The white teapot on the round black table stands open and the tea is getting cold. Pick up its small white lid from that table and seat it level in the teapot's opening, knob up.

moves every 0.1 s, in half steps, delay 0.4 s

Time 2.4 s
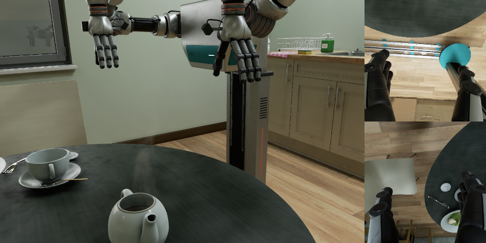C516 R432522514500600500548500412126t500425645i523574647m500574647r477574647e420487596 L533528457500600500452500588126t500576645i523426647m500426647r477426647e607433468

hold
B500501495
B500504483
B500507467
B500510452
B499513442
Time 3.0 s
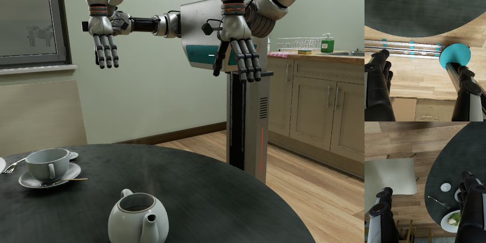C516 R432522514500600500547500412126t500425645i523574647m500574647r477574647e420487596 L532528457500600500453500588126t500576645i523426647m500426647r477426647e607433467

B498514435
B498514433
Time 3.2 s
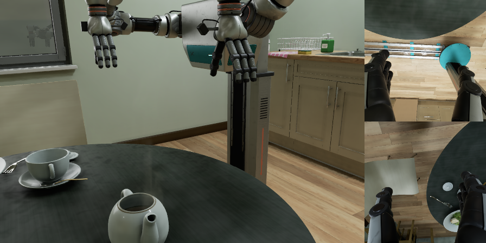C516 R429521518500600500543500410126t500425645i523574647m500574647r477574647e421487601 L527528457500600500457500590126t500576645i523426647m500426647r477426647e602433464

B498514435
B497512442
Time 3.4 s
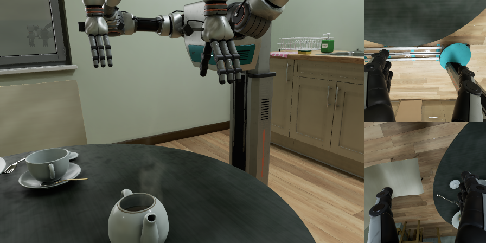C516 R424522527500600500535500406126t500425645i523574647m500574647r477574647e423487610 L516528457501600500465500594126t500576645i523426647m500426647r477426647e591433457

B496509453
B498507468
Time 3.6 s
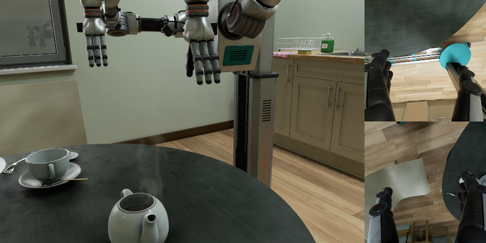C516 R420521538500600500525500403126t500425645i523574647m500574647r477574647e428487620 L504528458501600500475500597126t500576645i523426647m500426647r477426647e579433450

B499504484
hold
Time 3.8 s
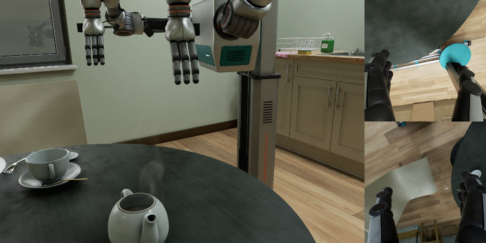C516 R417522547500600500516500401126t500425645i523574647m500574647r477574647e433487629 L494528460501600500484500599126t500576645i523426647m500426647r477426647e567433446

hold
hold
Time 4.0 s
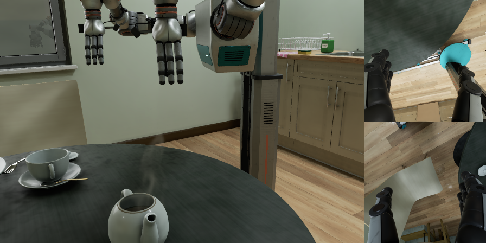C516 R416521554500600500510500401126t500425645i523574647m500574647r477574647e437487634 L488528463500600499490501599126t500576645i523426647m500426647r477426647e561433444

hold
hold
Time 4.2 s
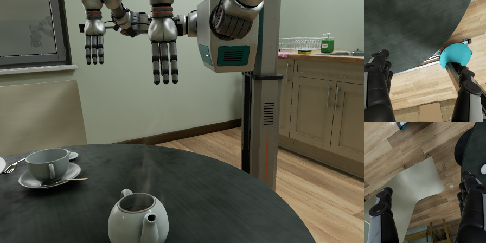C516 R416522554500600500510500400126t500425645i523574647m500574647r477574647e437487635 L487528463500600500491500600126t500576645i523426647m500426647r477426647e560433443

hold
L474510502500488500500t500496500i500504500m500504500r500504500
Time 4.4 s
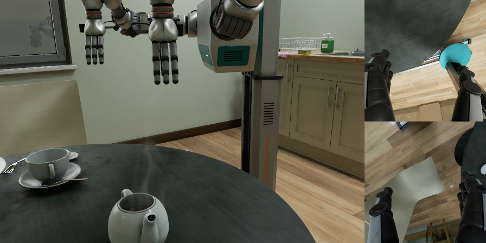C516 R416522554500600500510500400126t500425645i523574647m500574647r477574647e437487635 L487528463500600500490500600126t500576645i523426647m500426647r477426647e560433443

L445520503500474500500t500491500i500509500m500509500r500509500
L418528503499466498500t500488500i500512500m500512500r500512500e398490496
L402536505500464500500t500490500i500511500m500511500r500511500e379492504
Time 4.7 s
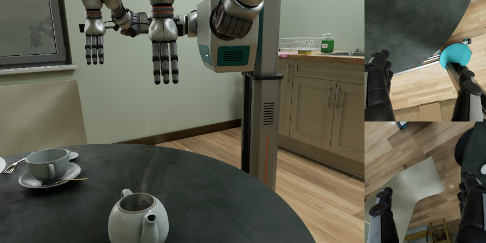C516 R416522554500600500510500400126t500425645i523574647m500574647r477574647e437487635 L487528463500600500490500600126t500576645i523426647m500426647r477426647e560433443

L399540507498464501500t500492500i500511500m500511500r500511500
L400542506498464501500t500493500i500510500m500510500r500510500
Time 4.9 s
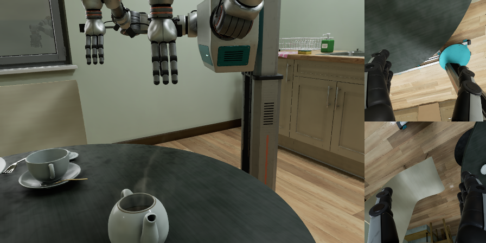C516 R417521554500600500510500400126t500425645i523574647m500574647r477574647e437487635 L484529463500600500484500599126t500573645i523429647m500429647r477429647e552433442

L402542505500464503500t500494500i500504500m500504500r500504500e392528505
L402546505500464503500t500493500i500504500m500504500r500504500e404544498
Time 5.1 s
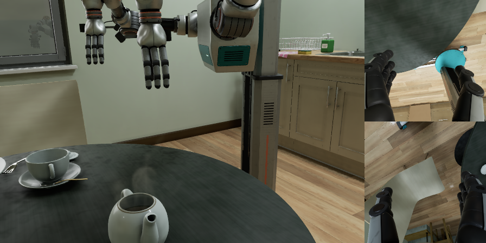C516 R416522554500600500510500400126t500425645i523574647m500574647r477574647e437487635 L474533463501600499471501596111t500566645i523437647m500437647r477437647e538432443

L402548505500462503500t500498500i500501500m500501500r500501500e407550501
L403550506500462503500t500492501i500508500m500508500r500508500e410554506
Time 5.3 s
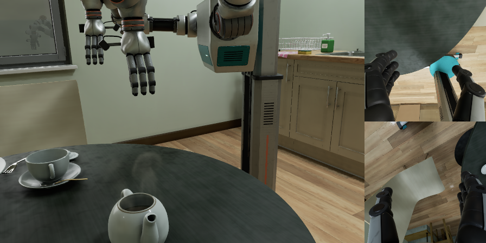C516 R416522554500600500510500400126t500425645i523574647m500574647r477574647e437487634 L463537464502600499458502591101t500562646i523443647m500443647r477443647e524433444

L406550507498464501500t500499499i500502500m500502500r500502500e415558510
L408554506498464501500t500496500i500502500m500502500r500502500e417560516
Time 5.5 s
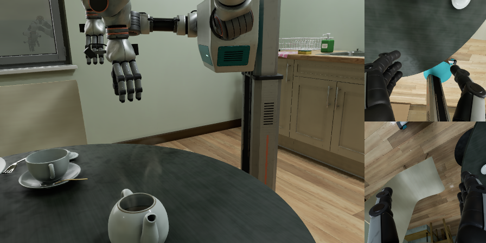C516 R416521554500600500510500400126t500425645i523574647m500574647r477574647e437487635 L452542465502600499445502584094t500558646i523446647m500446647r477446647e513437444

L410560506498464504500t500486499i500506500m500506500r500506500e417554529
L413564507498464504500t500499500i500498500m500498500r500498500
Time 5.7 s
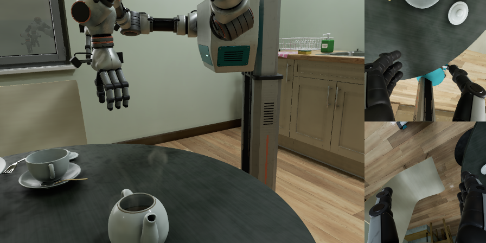C516 R416522554500600500510500400126t500425645i523574647m500574647r477574647e437487635 L441548465503600499434502575091t500556646i523448647m500448647r477448647e502443445

L425564506498462501500t500502499
L441562504498464501500
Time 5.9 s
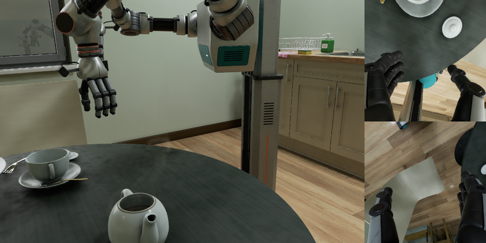C516 R416522554500600500510500400126t500425645i523574647m500574647r477574647e437487635 L431554466504600499424503565085t500553646i523451647m500451647r477451647e493450447

L460554502498472504500
L478540501498478504500
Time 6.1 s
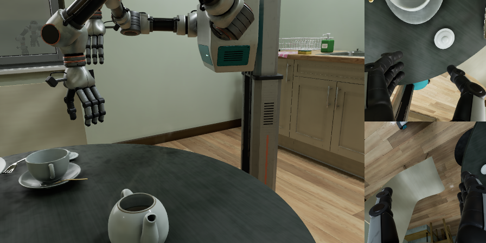C516 R416522554500600500510500400126t500425645i523574647m500574647r477574647e437487635 L421561467503600499416503554077t500548646i523453647m500453647r477453647e483456451

L490520500500488503500
hold
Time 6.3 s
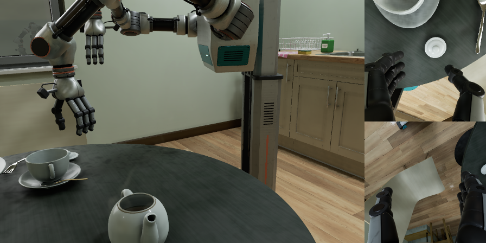C516 R416522554500600500510500400126t500425645i523574647m500574647r477574647e437487635 L413568467504600500409504541083t500551645i523450647m500450647r477450647e476463455

hold
hold
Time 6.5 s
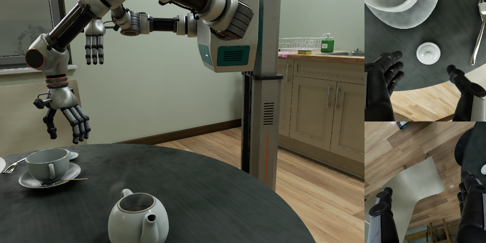C516 R416522554500600500510500400126t500425645i523574647m500574647r477574647e437487635 L410574468504600499405504532085t500552645i523449647m500449647r477449647e473466457

hold
R500504500 L500506500
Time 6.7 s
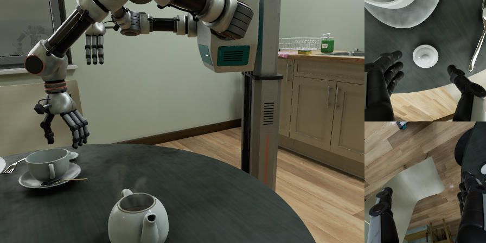C516 R416522554500600500510500400126t500425645i523574647m500574647r477574647e437487635 L409576468503600500404503528086t500553645i523449647m500449647r477449647e473467457

R500518500e500518500 L500518500e500518500
R500536500e500536500 L500534500e500534500
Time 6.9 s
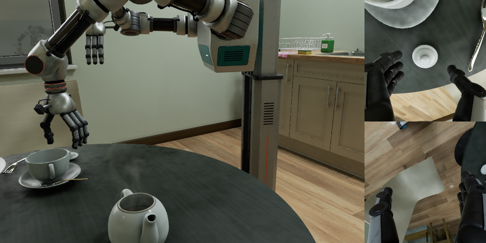C516 R416522554500600500510500400126t500425645i523574647m500574647r477574647e437487635 L409575468503600499404503528086t500553645i523449647m500449647r477449647e473466457

R498544501e500542500 L500544500e500542500
R497542500e500540500 L499542498e500542500
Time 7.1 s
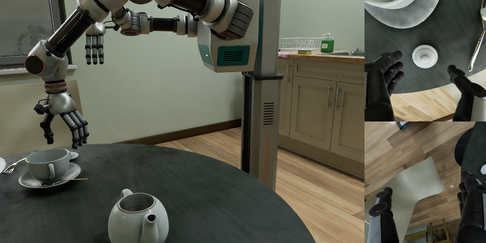C516 R416522554500600500510500400126t500425645i523574647m500574647r477574647e437487635 L409576468503600499404503529086t500553645i523449647m500449647r477449647e473467457

R500534500e502536499 L500534500e502538499
R502516499e501522502 L500518500
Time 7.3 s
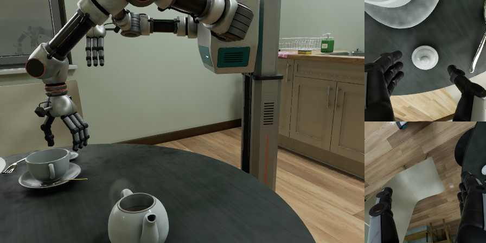C516 R417526554500600500510500400126t500425645i523574647m500574647r477574647e437491635 L409580468503600499404503529086t500553645i523449647m500449647r477449647e473471457

hold
R500500500
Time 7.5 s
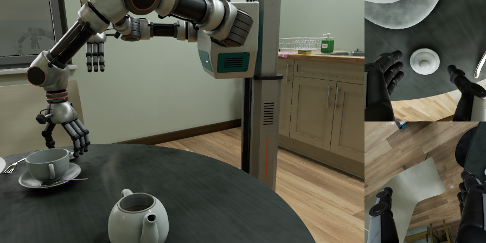C516 R416531554500600500510500400126t500425645i523574647m500574647r477574647e437496635 L409585468503600499404503529086t500553645i523449647m500449647r477449647e473475457

hold
R500502500
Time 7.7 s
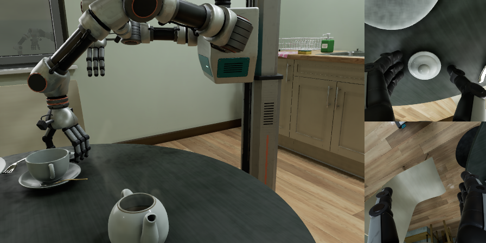C516 R416533554500600500510500400126t500425645i523574647m500574647r477574647e437499635 L409587468503600499404503529086t500553645i523449647m500449647r477449647e473478457

Lt500497501
hold
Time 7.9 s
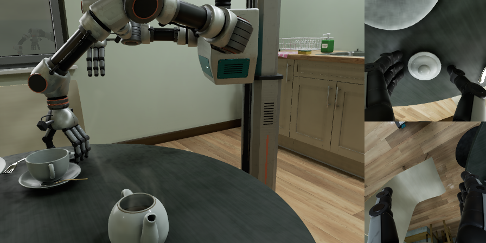C516 R416533554500600500510500400126t500425645i523574647m500574647r477574647e437499635 L409587468503600499404503529086t500553645i523449647m500449647r477449647e473478457

L502502499t500493500i500502500m500502500r500502500
L503504498t500490500i500504500m500504500r500504500
Lt500487500i500505500m500505500r500505500
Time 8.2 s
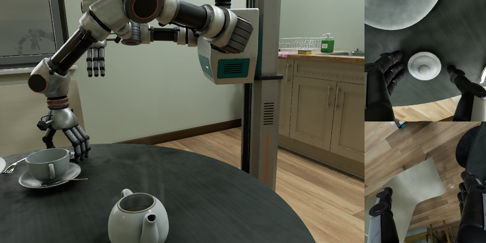C516 R416533554500600500510500400126t500425645i523574647m500574647r477574647e437499635 L409587468502600499404502529085t500552645i523449647m500449647r477449647e473478457

Li500505500m500505500r500504500
Lt500490500i500504500m500504500r500504500
Lt500492499i500504500m500504500r500504500
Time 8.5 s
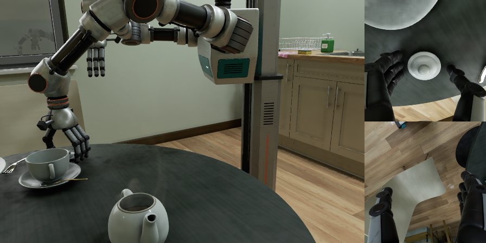C516 R416533554500600500510500400126t500425645i523574647m500574647r477574647e437499635 L409587468502600499404502529083t500550645i523450647m500450647r477450647e474478457

Lt500490499i500506500m500506500r500507500
Lt500489498i500507499m500507499r500507499
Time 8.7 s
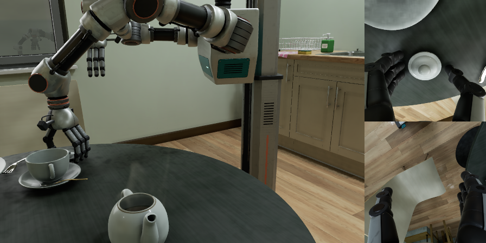C516 R417533554500600500510500400126t500425645i523574647m500574647r477574647e437499635 L409587467502600500404502529075t500545645i523453647m500453647r477453647e474478457

Lt500490498i500507499m500507499r500507499
Lt500490498i500507499m500508499r500507499
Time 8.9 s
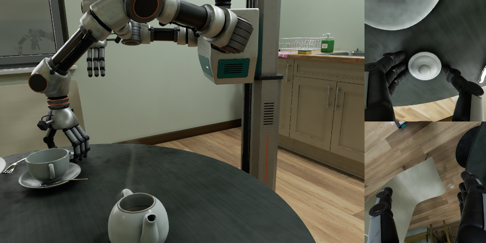C516 R416533554500600500510500400126t500425645i523574647m500574647r477574647e437499635 L409587467502600500404502529069t500542645i523455647m500455647r477455647e474478457

Lt500490499i500506500m500510499r500506500
Lm500511499
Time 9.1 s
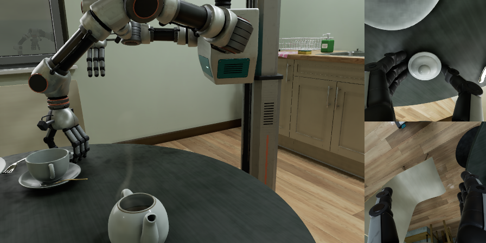C516 R416533554500600500510500400126t500425645i523574647m500574647r477574647e437499635 L409587467502600500404502529062t500538645i523458647m500458647r477459647e474478457

Lt500490499i500504500m500512499
Lt500489499r500503500
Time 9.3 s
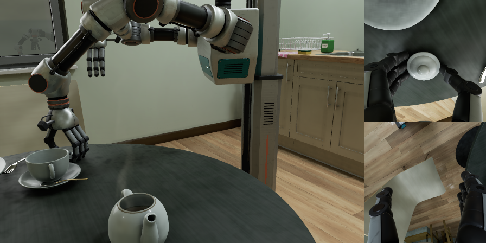C516 R416533554500600500510500400126t500425645i523574647m500574647r477574647e437499635 L409587467502600500404502529060t500536644i523463646m500458646r477463646e474478457

hold
hold
hold
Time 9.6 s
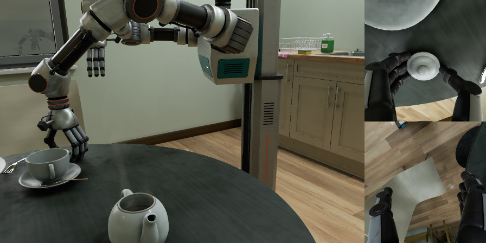C516 R416533554500600500510500400126t500425645i523574647m500574647r477574647e437499635 L409587467502600500404502529059t500535644i523465646m500459646r477465646e474478457

L499498498
L499490498
L502466496
L509440491
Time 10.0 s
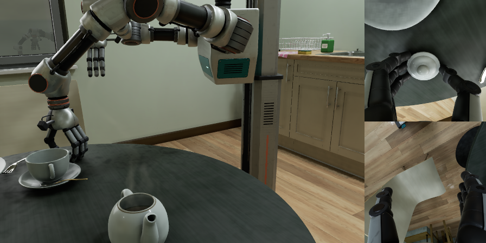C516 R417533554500600500510500400126t500425645i523574647m500574647r477574647e437499635 L409587467502600500404502529059t500535644i523465646m500459646r477465646e474478457

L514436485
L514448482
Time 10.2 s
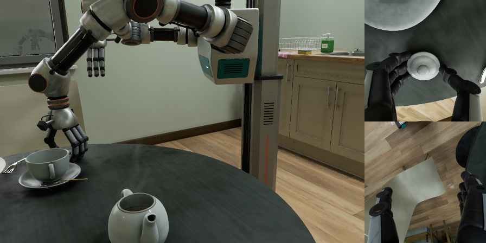C516 R416533554500600500510500400126t500425645i523574647m500574647r477574647e437499635 L409586467503600499404503529059t500535645i523465646m500459646r477465646e474477457

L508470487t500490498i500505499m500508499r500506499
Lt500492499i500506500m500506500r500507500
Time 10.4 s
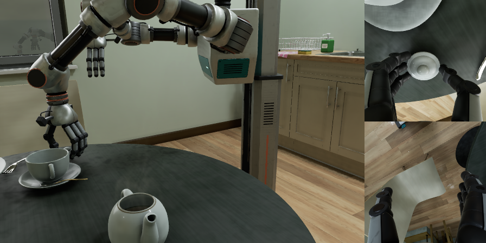C516 R416533554500600500510500400126t500425645i523574647m500574647r477574647e437499635 L410580466502600499404503529059t500535645i523465646m500459646r477465646e476473456

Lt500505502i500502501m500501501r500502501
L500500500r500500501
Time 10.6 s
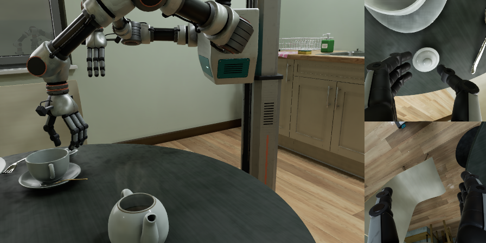C516 R417533554500600500510500400126t500425645i523574647m500574647r477574647e437499635 L411573464502600499404502529042t500527644i523468646m500468646r477467646e480470454

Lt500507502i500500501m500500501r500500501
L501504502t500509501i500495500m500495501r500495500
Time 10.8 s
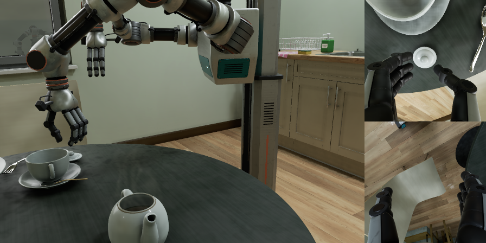C516 R416533554500600500510500400126t500425645i523574647m500574647r477574647e437499635 L412572463502600499404503529034t500523643i523471646m500471645r477471646e480469454

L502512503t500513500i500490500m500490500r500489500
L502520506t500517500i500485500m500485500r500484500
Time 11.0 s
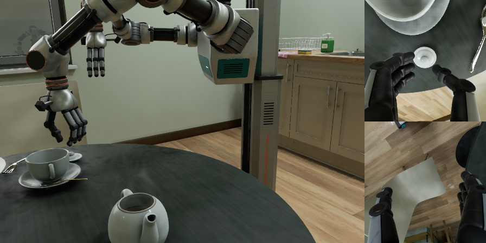C516 R416533554500600500510500400126t500425645i523574647m500574647r477574647e437499635 L412572464503600499404503529037t500526644i523471647m500471646r477471647e480469454

L503528508t500517500i500484500m500484500r500484500
L504536505
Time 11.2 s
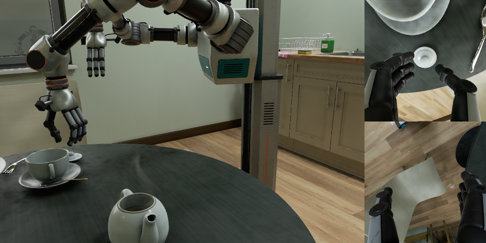C516 R416533554500600500510500400126t500425645i523574647m500574647r477574647e437499635 L412572464503600499404503529042t500530645i523470647m500471647r477471647e480469454

L502540503
L501538502
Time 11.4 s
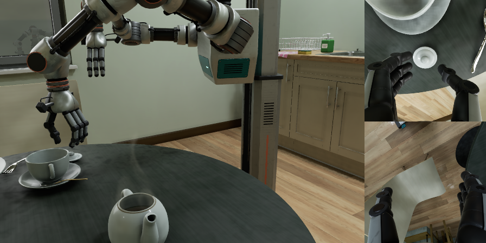C516 R416533554500600500510500400126t500425645i523574647m500574647r477574647e437499635 L412575464503600499404503529058t500538645i523462647m500463647r477462647e479470454

L501534502
L500526500
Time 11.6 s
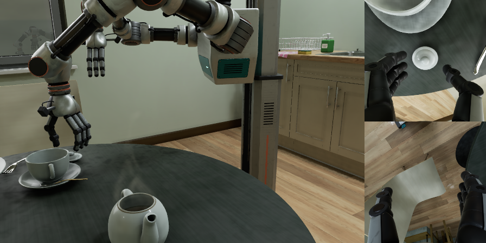C516 R416533554500600500510500400126t500425645i523574647m500574647r477574647e437499635 L413579465503600499404503529076t500547645i523454647m500454647r477454647e478472454

L500518500500500500500t500498500i500501500m500501500
L500510500t500492500i500506500m500506500r500506500
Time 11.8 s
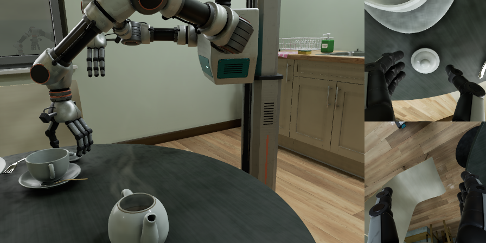C516 R416533554500600500510500400126t500425645i523574647m500574647r477574647e437499635 L413583465503600499404503529080t500550645i523452647m500452647r477452647e477474455

Lt500488500i500512500m500511500r500511500
L503506500i500512500m500511500r500511500
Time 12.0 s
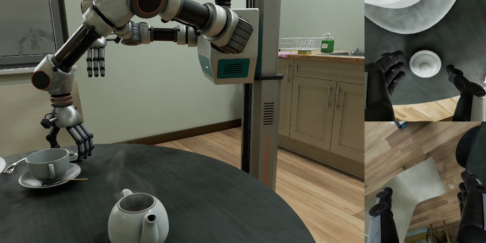C516 R416533554500600500510500400126t500425645i523574647m500574647r477574647e437499635 L413586465503600499404503529081t500550645i523451647m500452647r477452647e476476455

Lt500490500i500512500m500512500r500512500
Lt500491500i500506500m500511500r500511500
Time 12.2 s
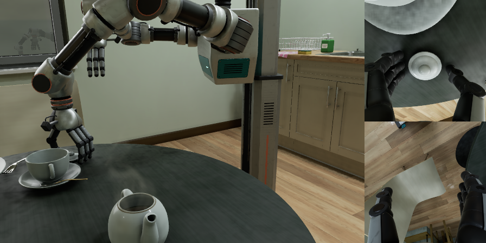C516 R417533554500600500510500400126t500425645i523574647m500574647r477574647e437499635 L412587465502600499404503529078t500549645i523453647m500453647r477453647e476476455

L503506498t500497500i500505500m500500499r500505500
Lt500499500i500501500m500501500r500500499
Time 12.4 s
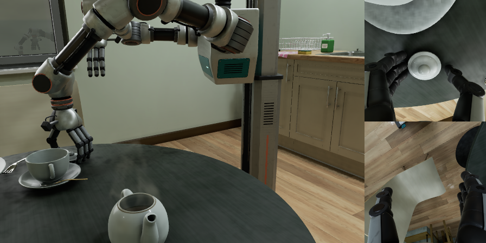C516 R416533554500600500510500400126t500425645i523574647m500574647r477574647e437499635 L412587466502600500404502529066t500544645i523461647m500460647r477460647e476476455

Lt500495499i500502499m500503499r500501499
Lt500491499i500504499m500507499r500503499
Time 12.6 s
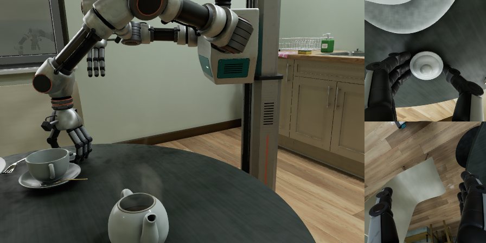C516 R417533554500600500510500400126t500425645i523574647m500574647r477574647e437499635 L412587466502600500404502529061t500543645i523466647m500464647r477467647e476476455

Lt500488499i500505499m500508499r500505500
L503500498r500504500
L503492498t500488499i500504500m500509499r500504500
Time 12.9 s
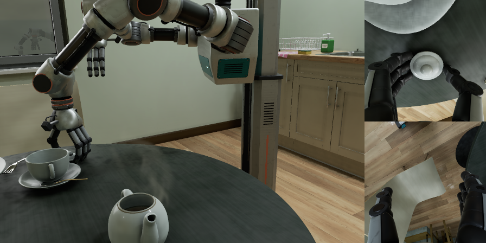C516 R417533554500600500510500400126t500425645i523574647m500574647r477574647e437499635 L412587466502600500404502529062t500543645i523468647m500464647r477468646e476476455

L503470498t500488498i500505499m500510498
L503448498r500504499
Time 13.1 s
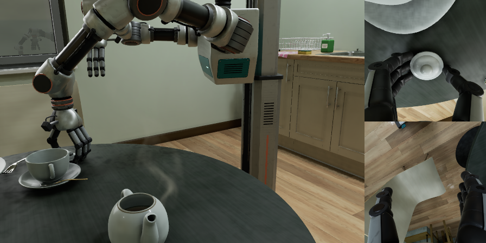C516 R416533554500600500510500400126t500425645i523574647m500574647r477574647e437499635 L412587465502600500404502529060t500542645i523470646m500464647r477471646e476476455

L504444495m500511499
L504452492t500489499
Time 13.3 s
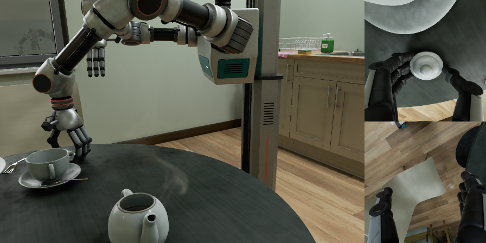C516 R416533554500600500510500400126t500425645i523574647m500574647r477574647e437499635 L413586465503600500404503529059t500541645i523470646m500464647r477471646e476476455

L502470493
hold
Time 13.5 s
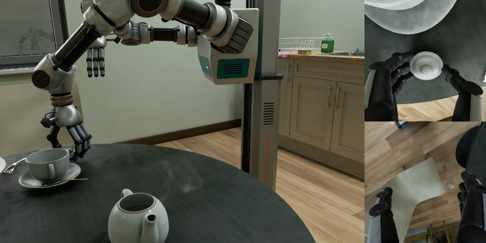C516 R416533554500600500510500400126t500425645i523574647m500574647r477574647e437499635 L413581465503600499404503529059t500541645i523470646m500464647r477472646e478472454

hold
L521486492499496498500
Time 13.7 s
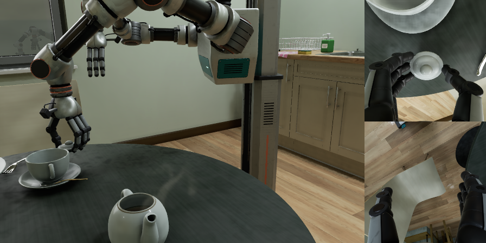C516 R417533554500600500510500400126t500425645i523574647m500574647r477574647e437499635 L414575464503600499404503529059t500541645i523470646m500464647r477472646e480469454

L543472478500490500500
L559464462500488500500
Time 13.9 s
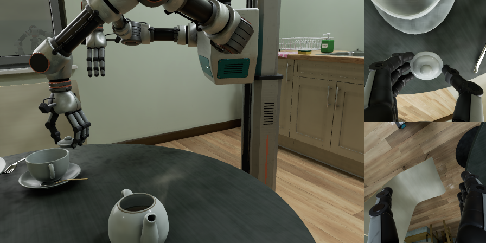C516 R416533554500600500510500400126t500425645i523574647m500574647r477574647e437499635 L414574464503600499404503529059t500541645i523470646m500464647r477472646e481469453

L568462448502488499500
L570468436502488499500
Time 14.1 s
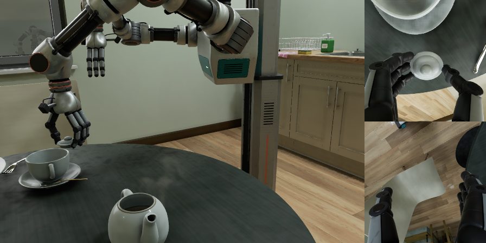C516 R416533554500600500510500400126t500425645i523574647m500574647r477574647e437499635 L416573463503600499404504527059t500541645i523470646m500464647r477472646e482467453

L568474428499488498500
L564478421499488498500
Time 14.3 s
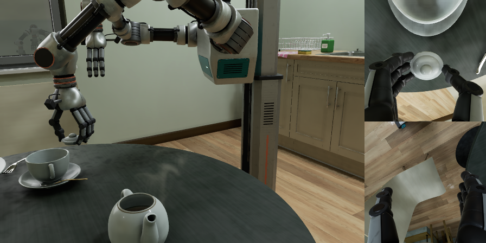C516 R416533554500600500510500400126t500425645i523574647m500574647r477574647e437499635 L422569459503600499403503523059t500541645i523470646m500464647r477472646e489463449

L561480418499488498500
L560482416500486497500
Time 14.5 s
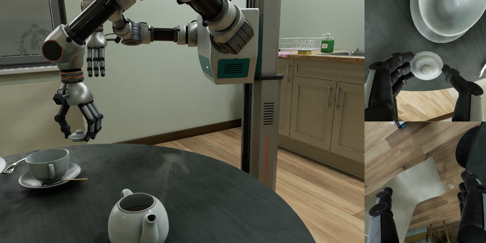C516 R416533554500600500510500400126t500425645i523574647m500574647r477574647e437499635 L430565452503600500402503518059t500541645i523470646m500464647r477472646e498461444

L557484416500486497500
L556488414499488498500
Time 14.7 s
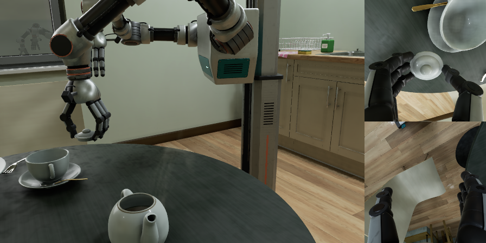C516 R416533554500600500510500400126t500425645i523574647m500574647r477574647e437499635 L437562443503600500401503514059t500541645i523470646m500464647r477472646e507460440

L554492411499488498500
L553492409499488498500
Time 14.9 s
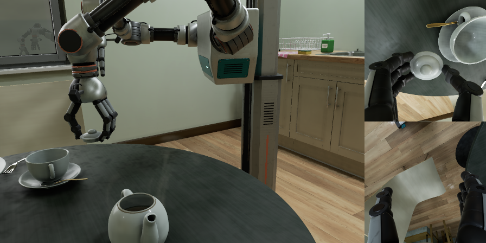C516 R416533554500600500510500400126t500425645i523574647m500574647r477574647e437499635 L444560434503600500400503508059t500541645i523470646m500464647r477472646e515461436

L550492409497488500500
L550492409497488500500
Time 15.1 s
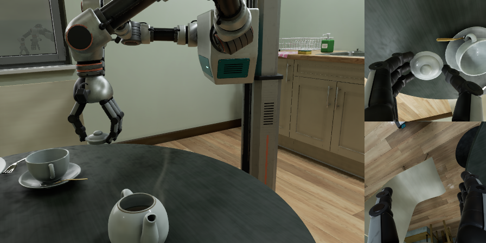C516 R416533554500600500510500400126t500425645i523574647m500574647r477574647e437499635 L450559425503600501400503504059t500541645i523470646m500464647r477472646e522463433

L548494410499486498500
L546496407499486498500
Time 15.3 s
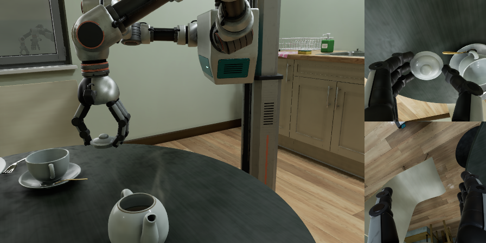C516 R416533554500600500510500400126t500425645i523574647m500574647r477574647e437499635 L456558415503600501400503499059t500541645i523470646m500464647r477472646e529465430

L545498405499488498500
L543500406499488498500
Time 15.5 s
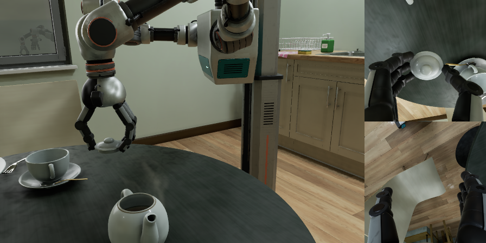C516 R416533554500600500510500400126t500425645i523574647m500574647r477574647e437499635 L462557405503600501400503494059t500541645i523470646m500464647r477472646e534468429

L543502406497488500500
L538504413497488500500
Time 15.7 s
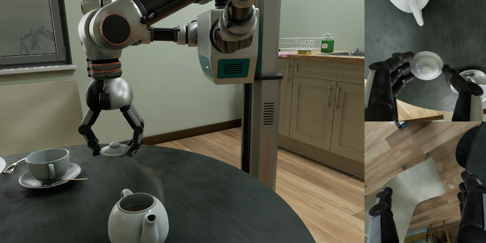C516 R416533554500600500510500400126t500425645i523574647m500574647r477574647e437499635 L467557395503600501401503489059t500541645i523470646m500464647r477472646e536470427

L530506423499488498500
L523506441499490498500
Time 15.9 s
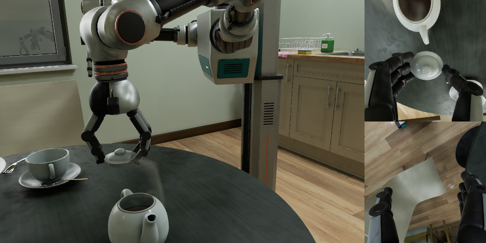C516 R416533554500600500510500400126t500425645i523574647m500574647r477574647e437499635 L472557384503600502401504484059t500541645i523470646m500464647r477472646e537474426

L515504457497492500500
L508500477
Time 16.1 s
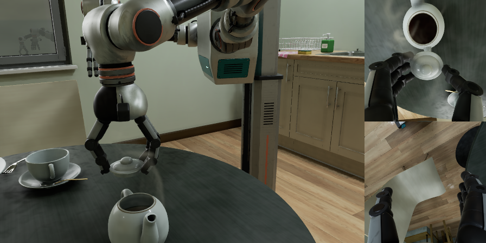C516 R417533554500600500510500400126t500425645i523574647m500574647r477574647e437499635 L477558373503600502402503479059t500541645i523470646m500464647r477472646e537478425

hold
hold
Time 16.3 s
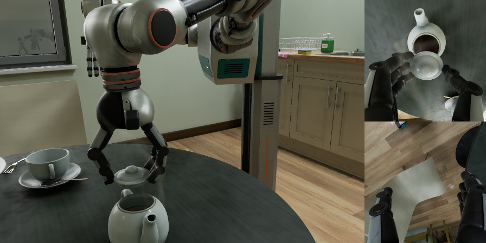C516 R416533554500600500510500400126t500425645i523574647m500574647r477574647e437499635 L479558367503600502403504475059t500541645i523470646m500464647r477472646e535481424

hold
L499512498
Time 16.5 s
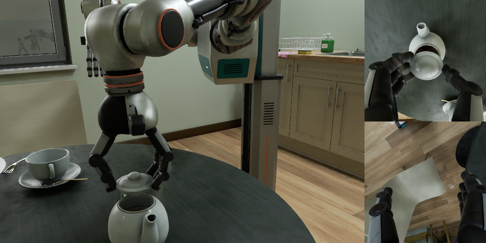C516 R416533554500600500510500400126t500425645i523574647m500574647r477574647e437499635 L480558365503600502403504474059t500541645i523470646m500464647r477472646e534482424

L499522498
L499526498
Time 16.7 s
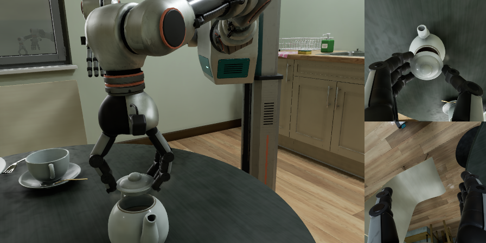C516 R416533554500600500510500400126t500425645i523574647m500574647r477574647e437499635 L480558365503600501403504474059t500541645i523470646m500464647r477472646e534482424

L499526498
L500524500
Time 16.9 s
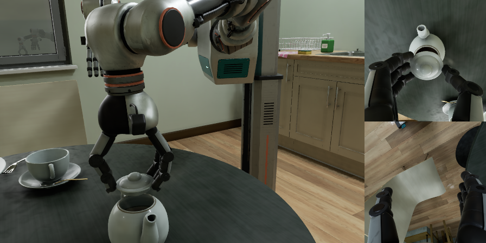C516 R416533554500600500510500400126t500425645i523574647m500574647r477574647e437499635 L480559365503600501403504474059t500541645i523470646m500464647r477472646e534483424

L500518500t500491500i500504500m500508499r500502500
L500512500t500497500i500501500m500503500r500501500
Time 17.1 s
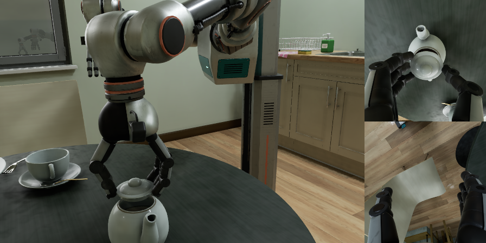C516 R416533554500600500510500400126t500425645i523574647m500574647r477574647e437499635 L480562364504600501403504474059t500541645i523470646m500464647r477472646e533484424

L500508500t500501500i500499500m500499500r500499500
Lt500501500i500499500m500499500r500499500
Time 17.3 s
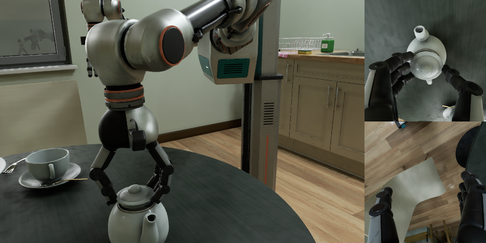C516 R416533554500600500510500400126t500425645i523574647m500574647r477574647e437499635 L480565364504600501403504474059t500541645i523470646m500464647r477472646e533485423

Lt500502500i500498500m500498500r500498500
Lt500502500i500498500m500498500r500497500
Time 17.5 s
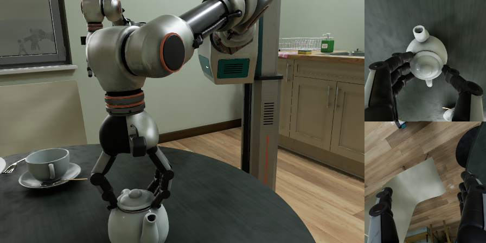C516 R416533554500600500510500400126t500425645i523574647m500574647r477574647e437499635 L480566364504600501403504474060t500542645i523470646m500464647r477472646e533486423

Lt500506500i500492500m500494500r500492500
Lt500511500i500481500m500489500r500483500
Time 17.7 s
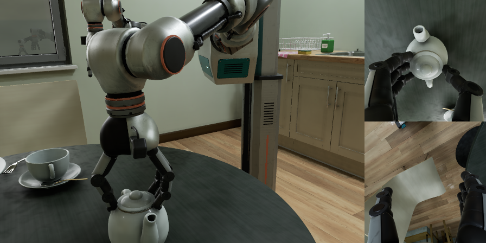C516 R416533554500600500510500400126t500425645i523574647m500574647r477574647e437499635 L480567364504600501403504474062t500543645i523469646m500462647r477471646e532486423

Lt500512500i500482500m500488499r500481500
Lt500507500i500488500m500492499
L500496500t500502500
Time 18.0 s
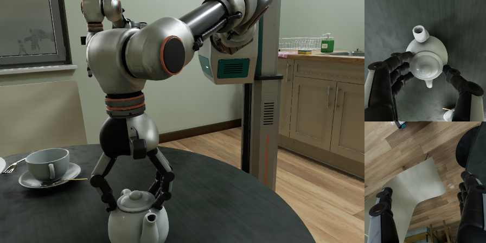C516 R416533554500600500510500400126t500425645i523574647m500574647r477574647e437499635 L480567364504600501403504474065t500544645i523467646m500461647r477469646e533486423

L500484500t500499500
L500466503
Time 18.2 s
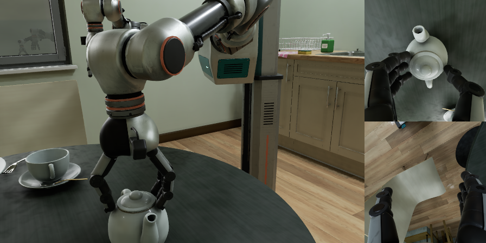C516 R416533554500600500510500400126t500425645i523574647m500574647r477574647e437499635 L480567364504600501403504474077t500550645i523457647m500455647r477459647e533486423

L505438511
L511418522
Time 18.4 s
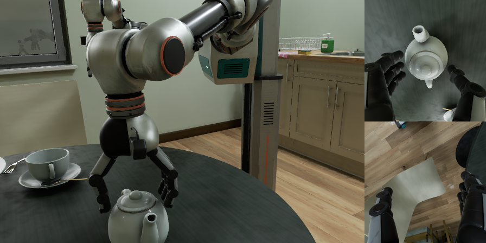C516 R416533554500600500510500400126t500425645i523574647m500574647r477574647e437499635 L480567364503600501403504474087t500554645i523450647m500450647r477450647e533486423

L516418538
L520432547
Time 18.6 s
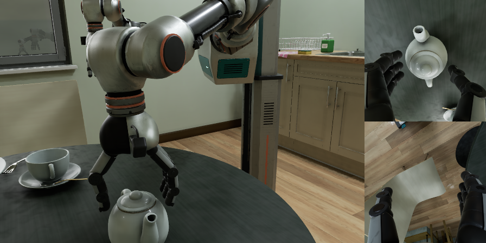C516 R416533554500600500510500400126t500425645i523574647m500574647r477574647e437499635 L480563365503600501403503474086t500553645i523449647m500449646r477449646e533484423

L520456540
L514478529
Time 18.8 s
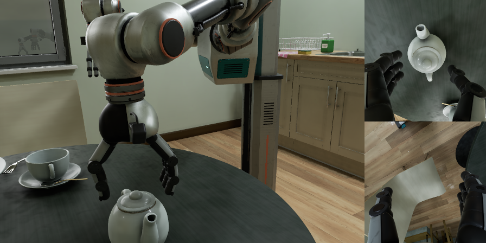C516 R416533554500600500510500400126t500425645i523574647m500574647r477574647e437499635 L480557366503600501403503474086t500553645i523449647m500449646r477449646e537479424

L506494515
hold
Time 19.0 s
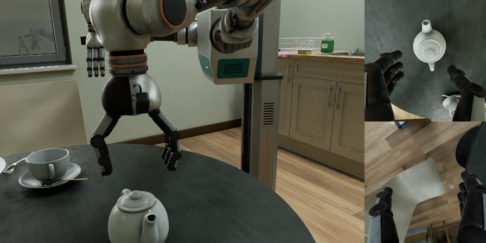C516 R416533554500600500510500400126t500425645i523574647m500574647r477574647e437499635 L482548371503600500403503474086t500553645i523449647m500449646r477449646e543473426

L500500500
hold
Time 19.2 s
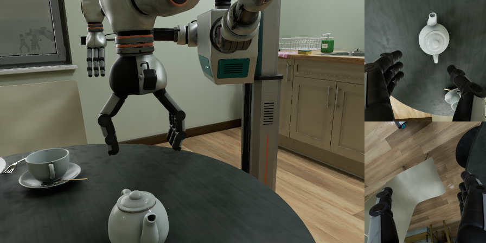C516 R416533554500600500510500400126t500425645i523574647m500574647r477574647e437499635 L484544375503600500403503474086t500553645i523449647m500449646r477449646e546470427

hold
hold
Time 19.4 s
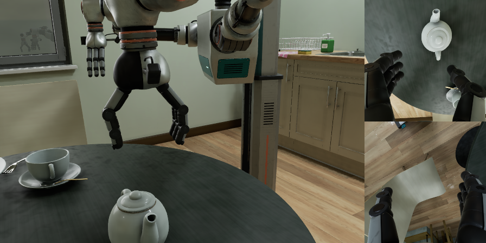C516 R416533554500600500510500400126t500425645i523574647m500574647r477574647e437499635 L485544376503600501403503474086t500553645i523449647m500449646r477449646e547470427

hold
hold
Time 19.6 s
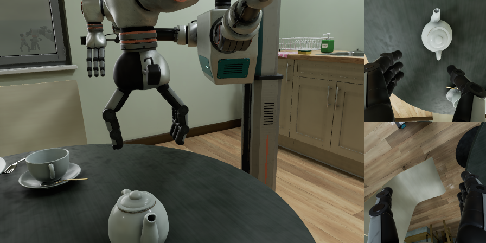C516 R416533554500600500510500400126t500425645i523574647m500574647r477574647e437499635 L485543376503600501403504474086t500553645i523449647m500449646r477449646e546470427

hold
hold
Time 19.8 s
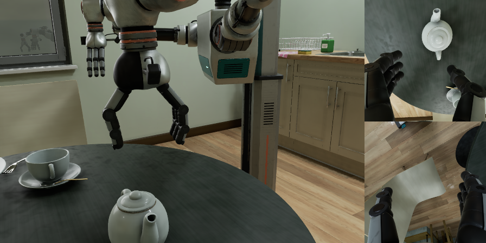C516 R416533554500600500510500400126t500425645i523574647m500574647r477574647e437499635 L485543376503600501403504474086t500553645i523449647m500449646r477449646e546470427

hold
hold
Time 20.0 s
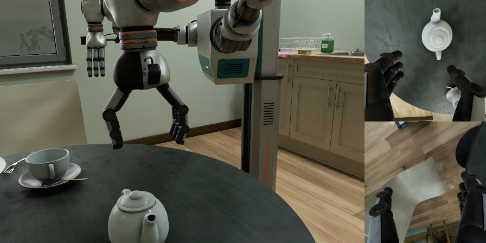C516 R416533554500600500510500400126t500425645i523574647m500574647r477574647e437499635 L485543376503600501403504474086t500553645i523449647m500449646r477449646e546470427

hold
hold
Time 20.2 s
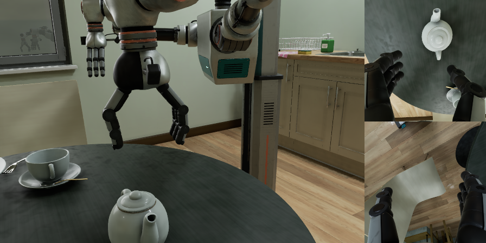C516 R416533554500600500510500400126t500425645i523574647m500574647r477574647e437499635 L485543376503600501403504474086t500553645i523449647m500449646r477449646e546470427

done
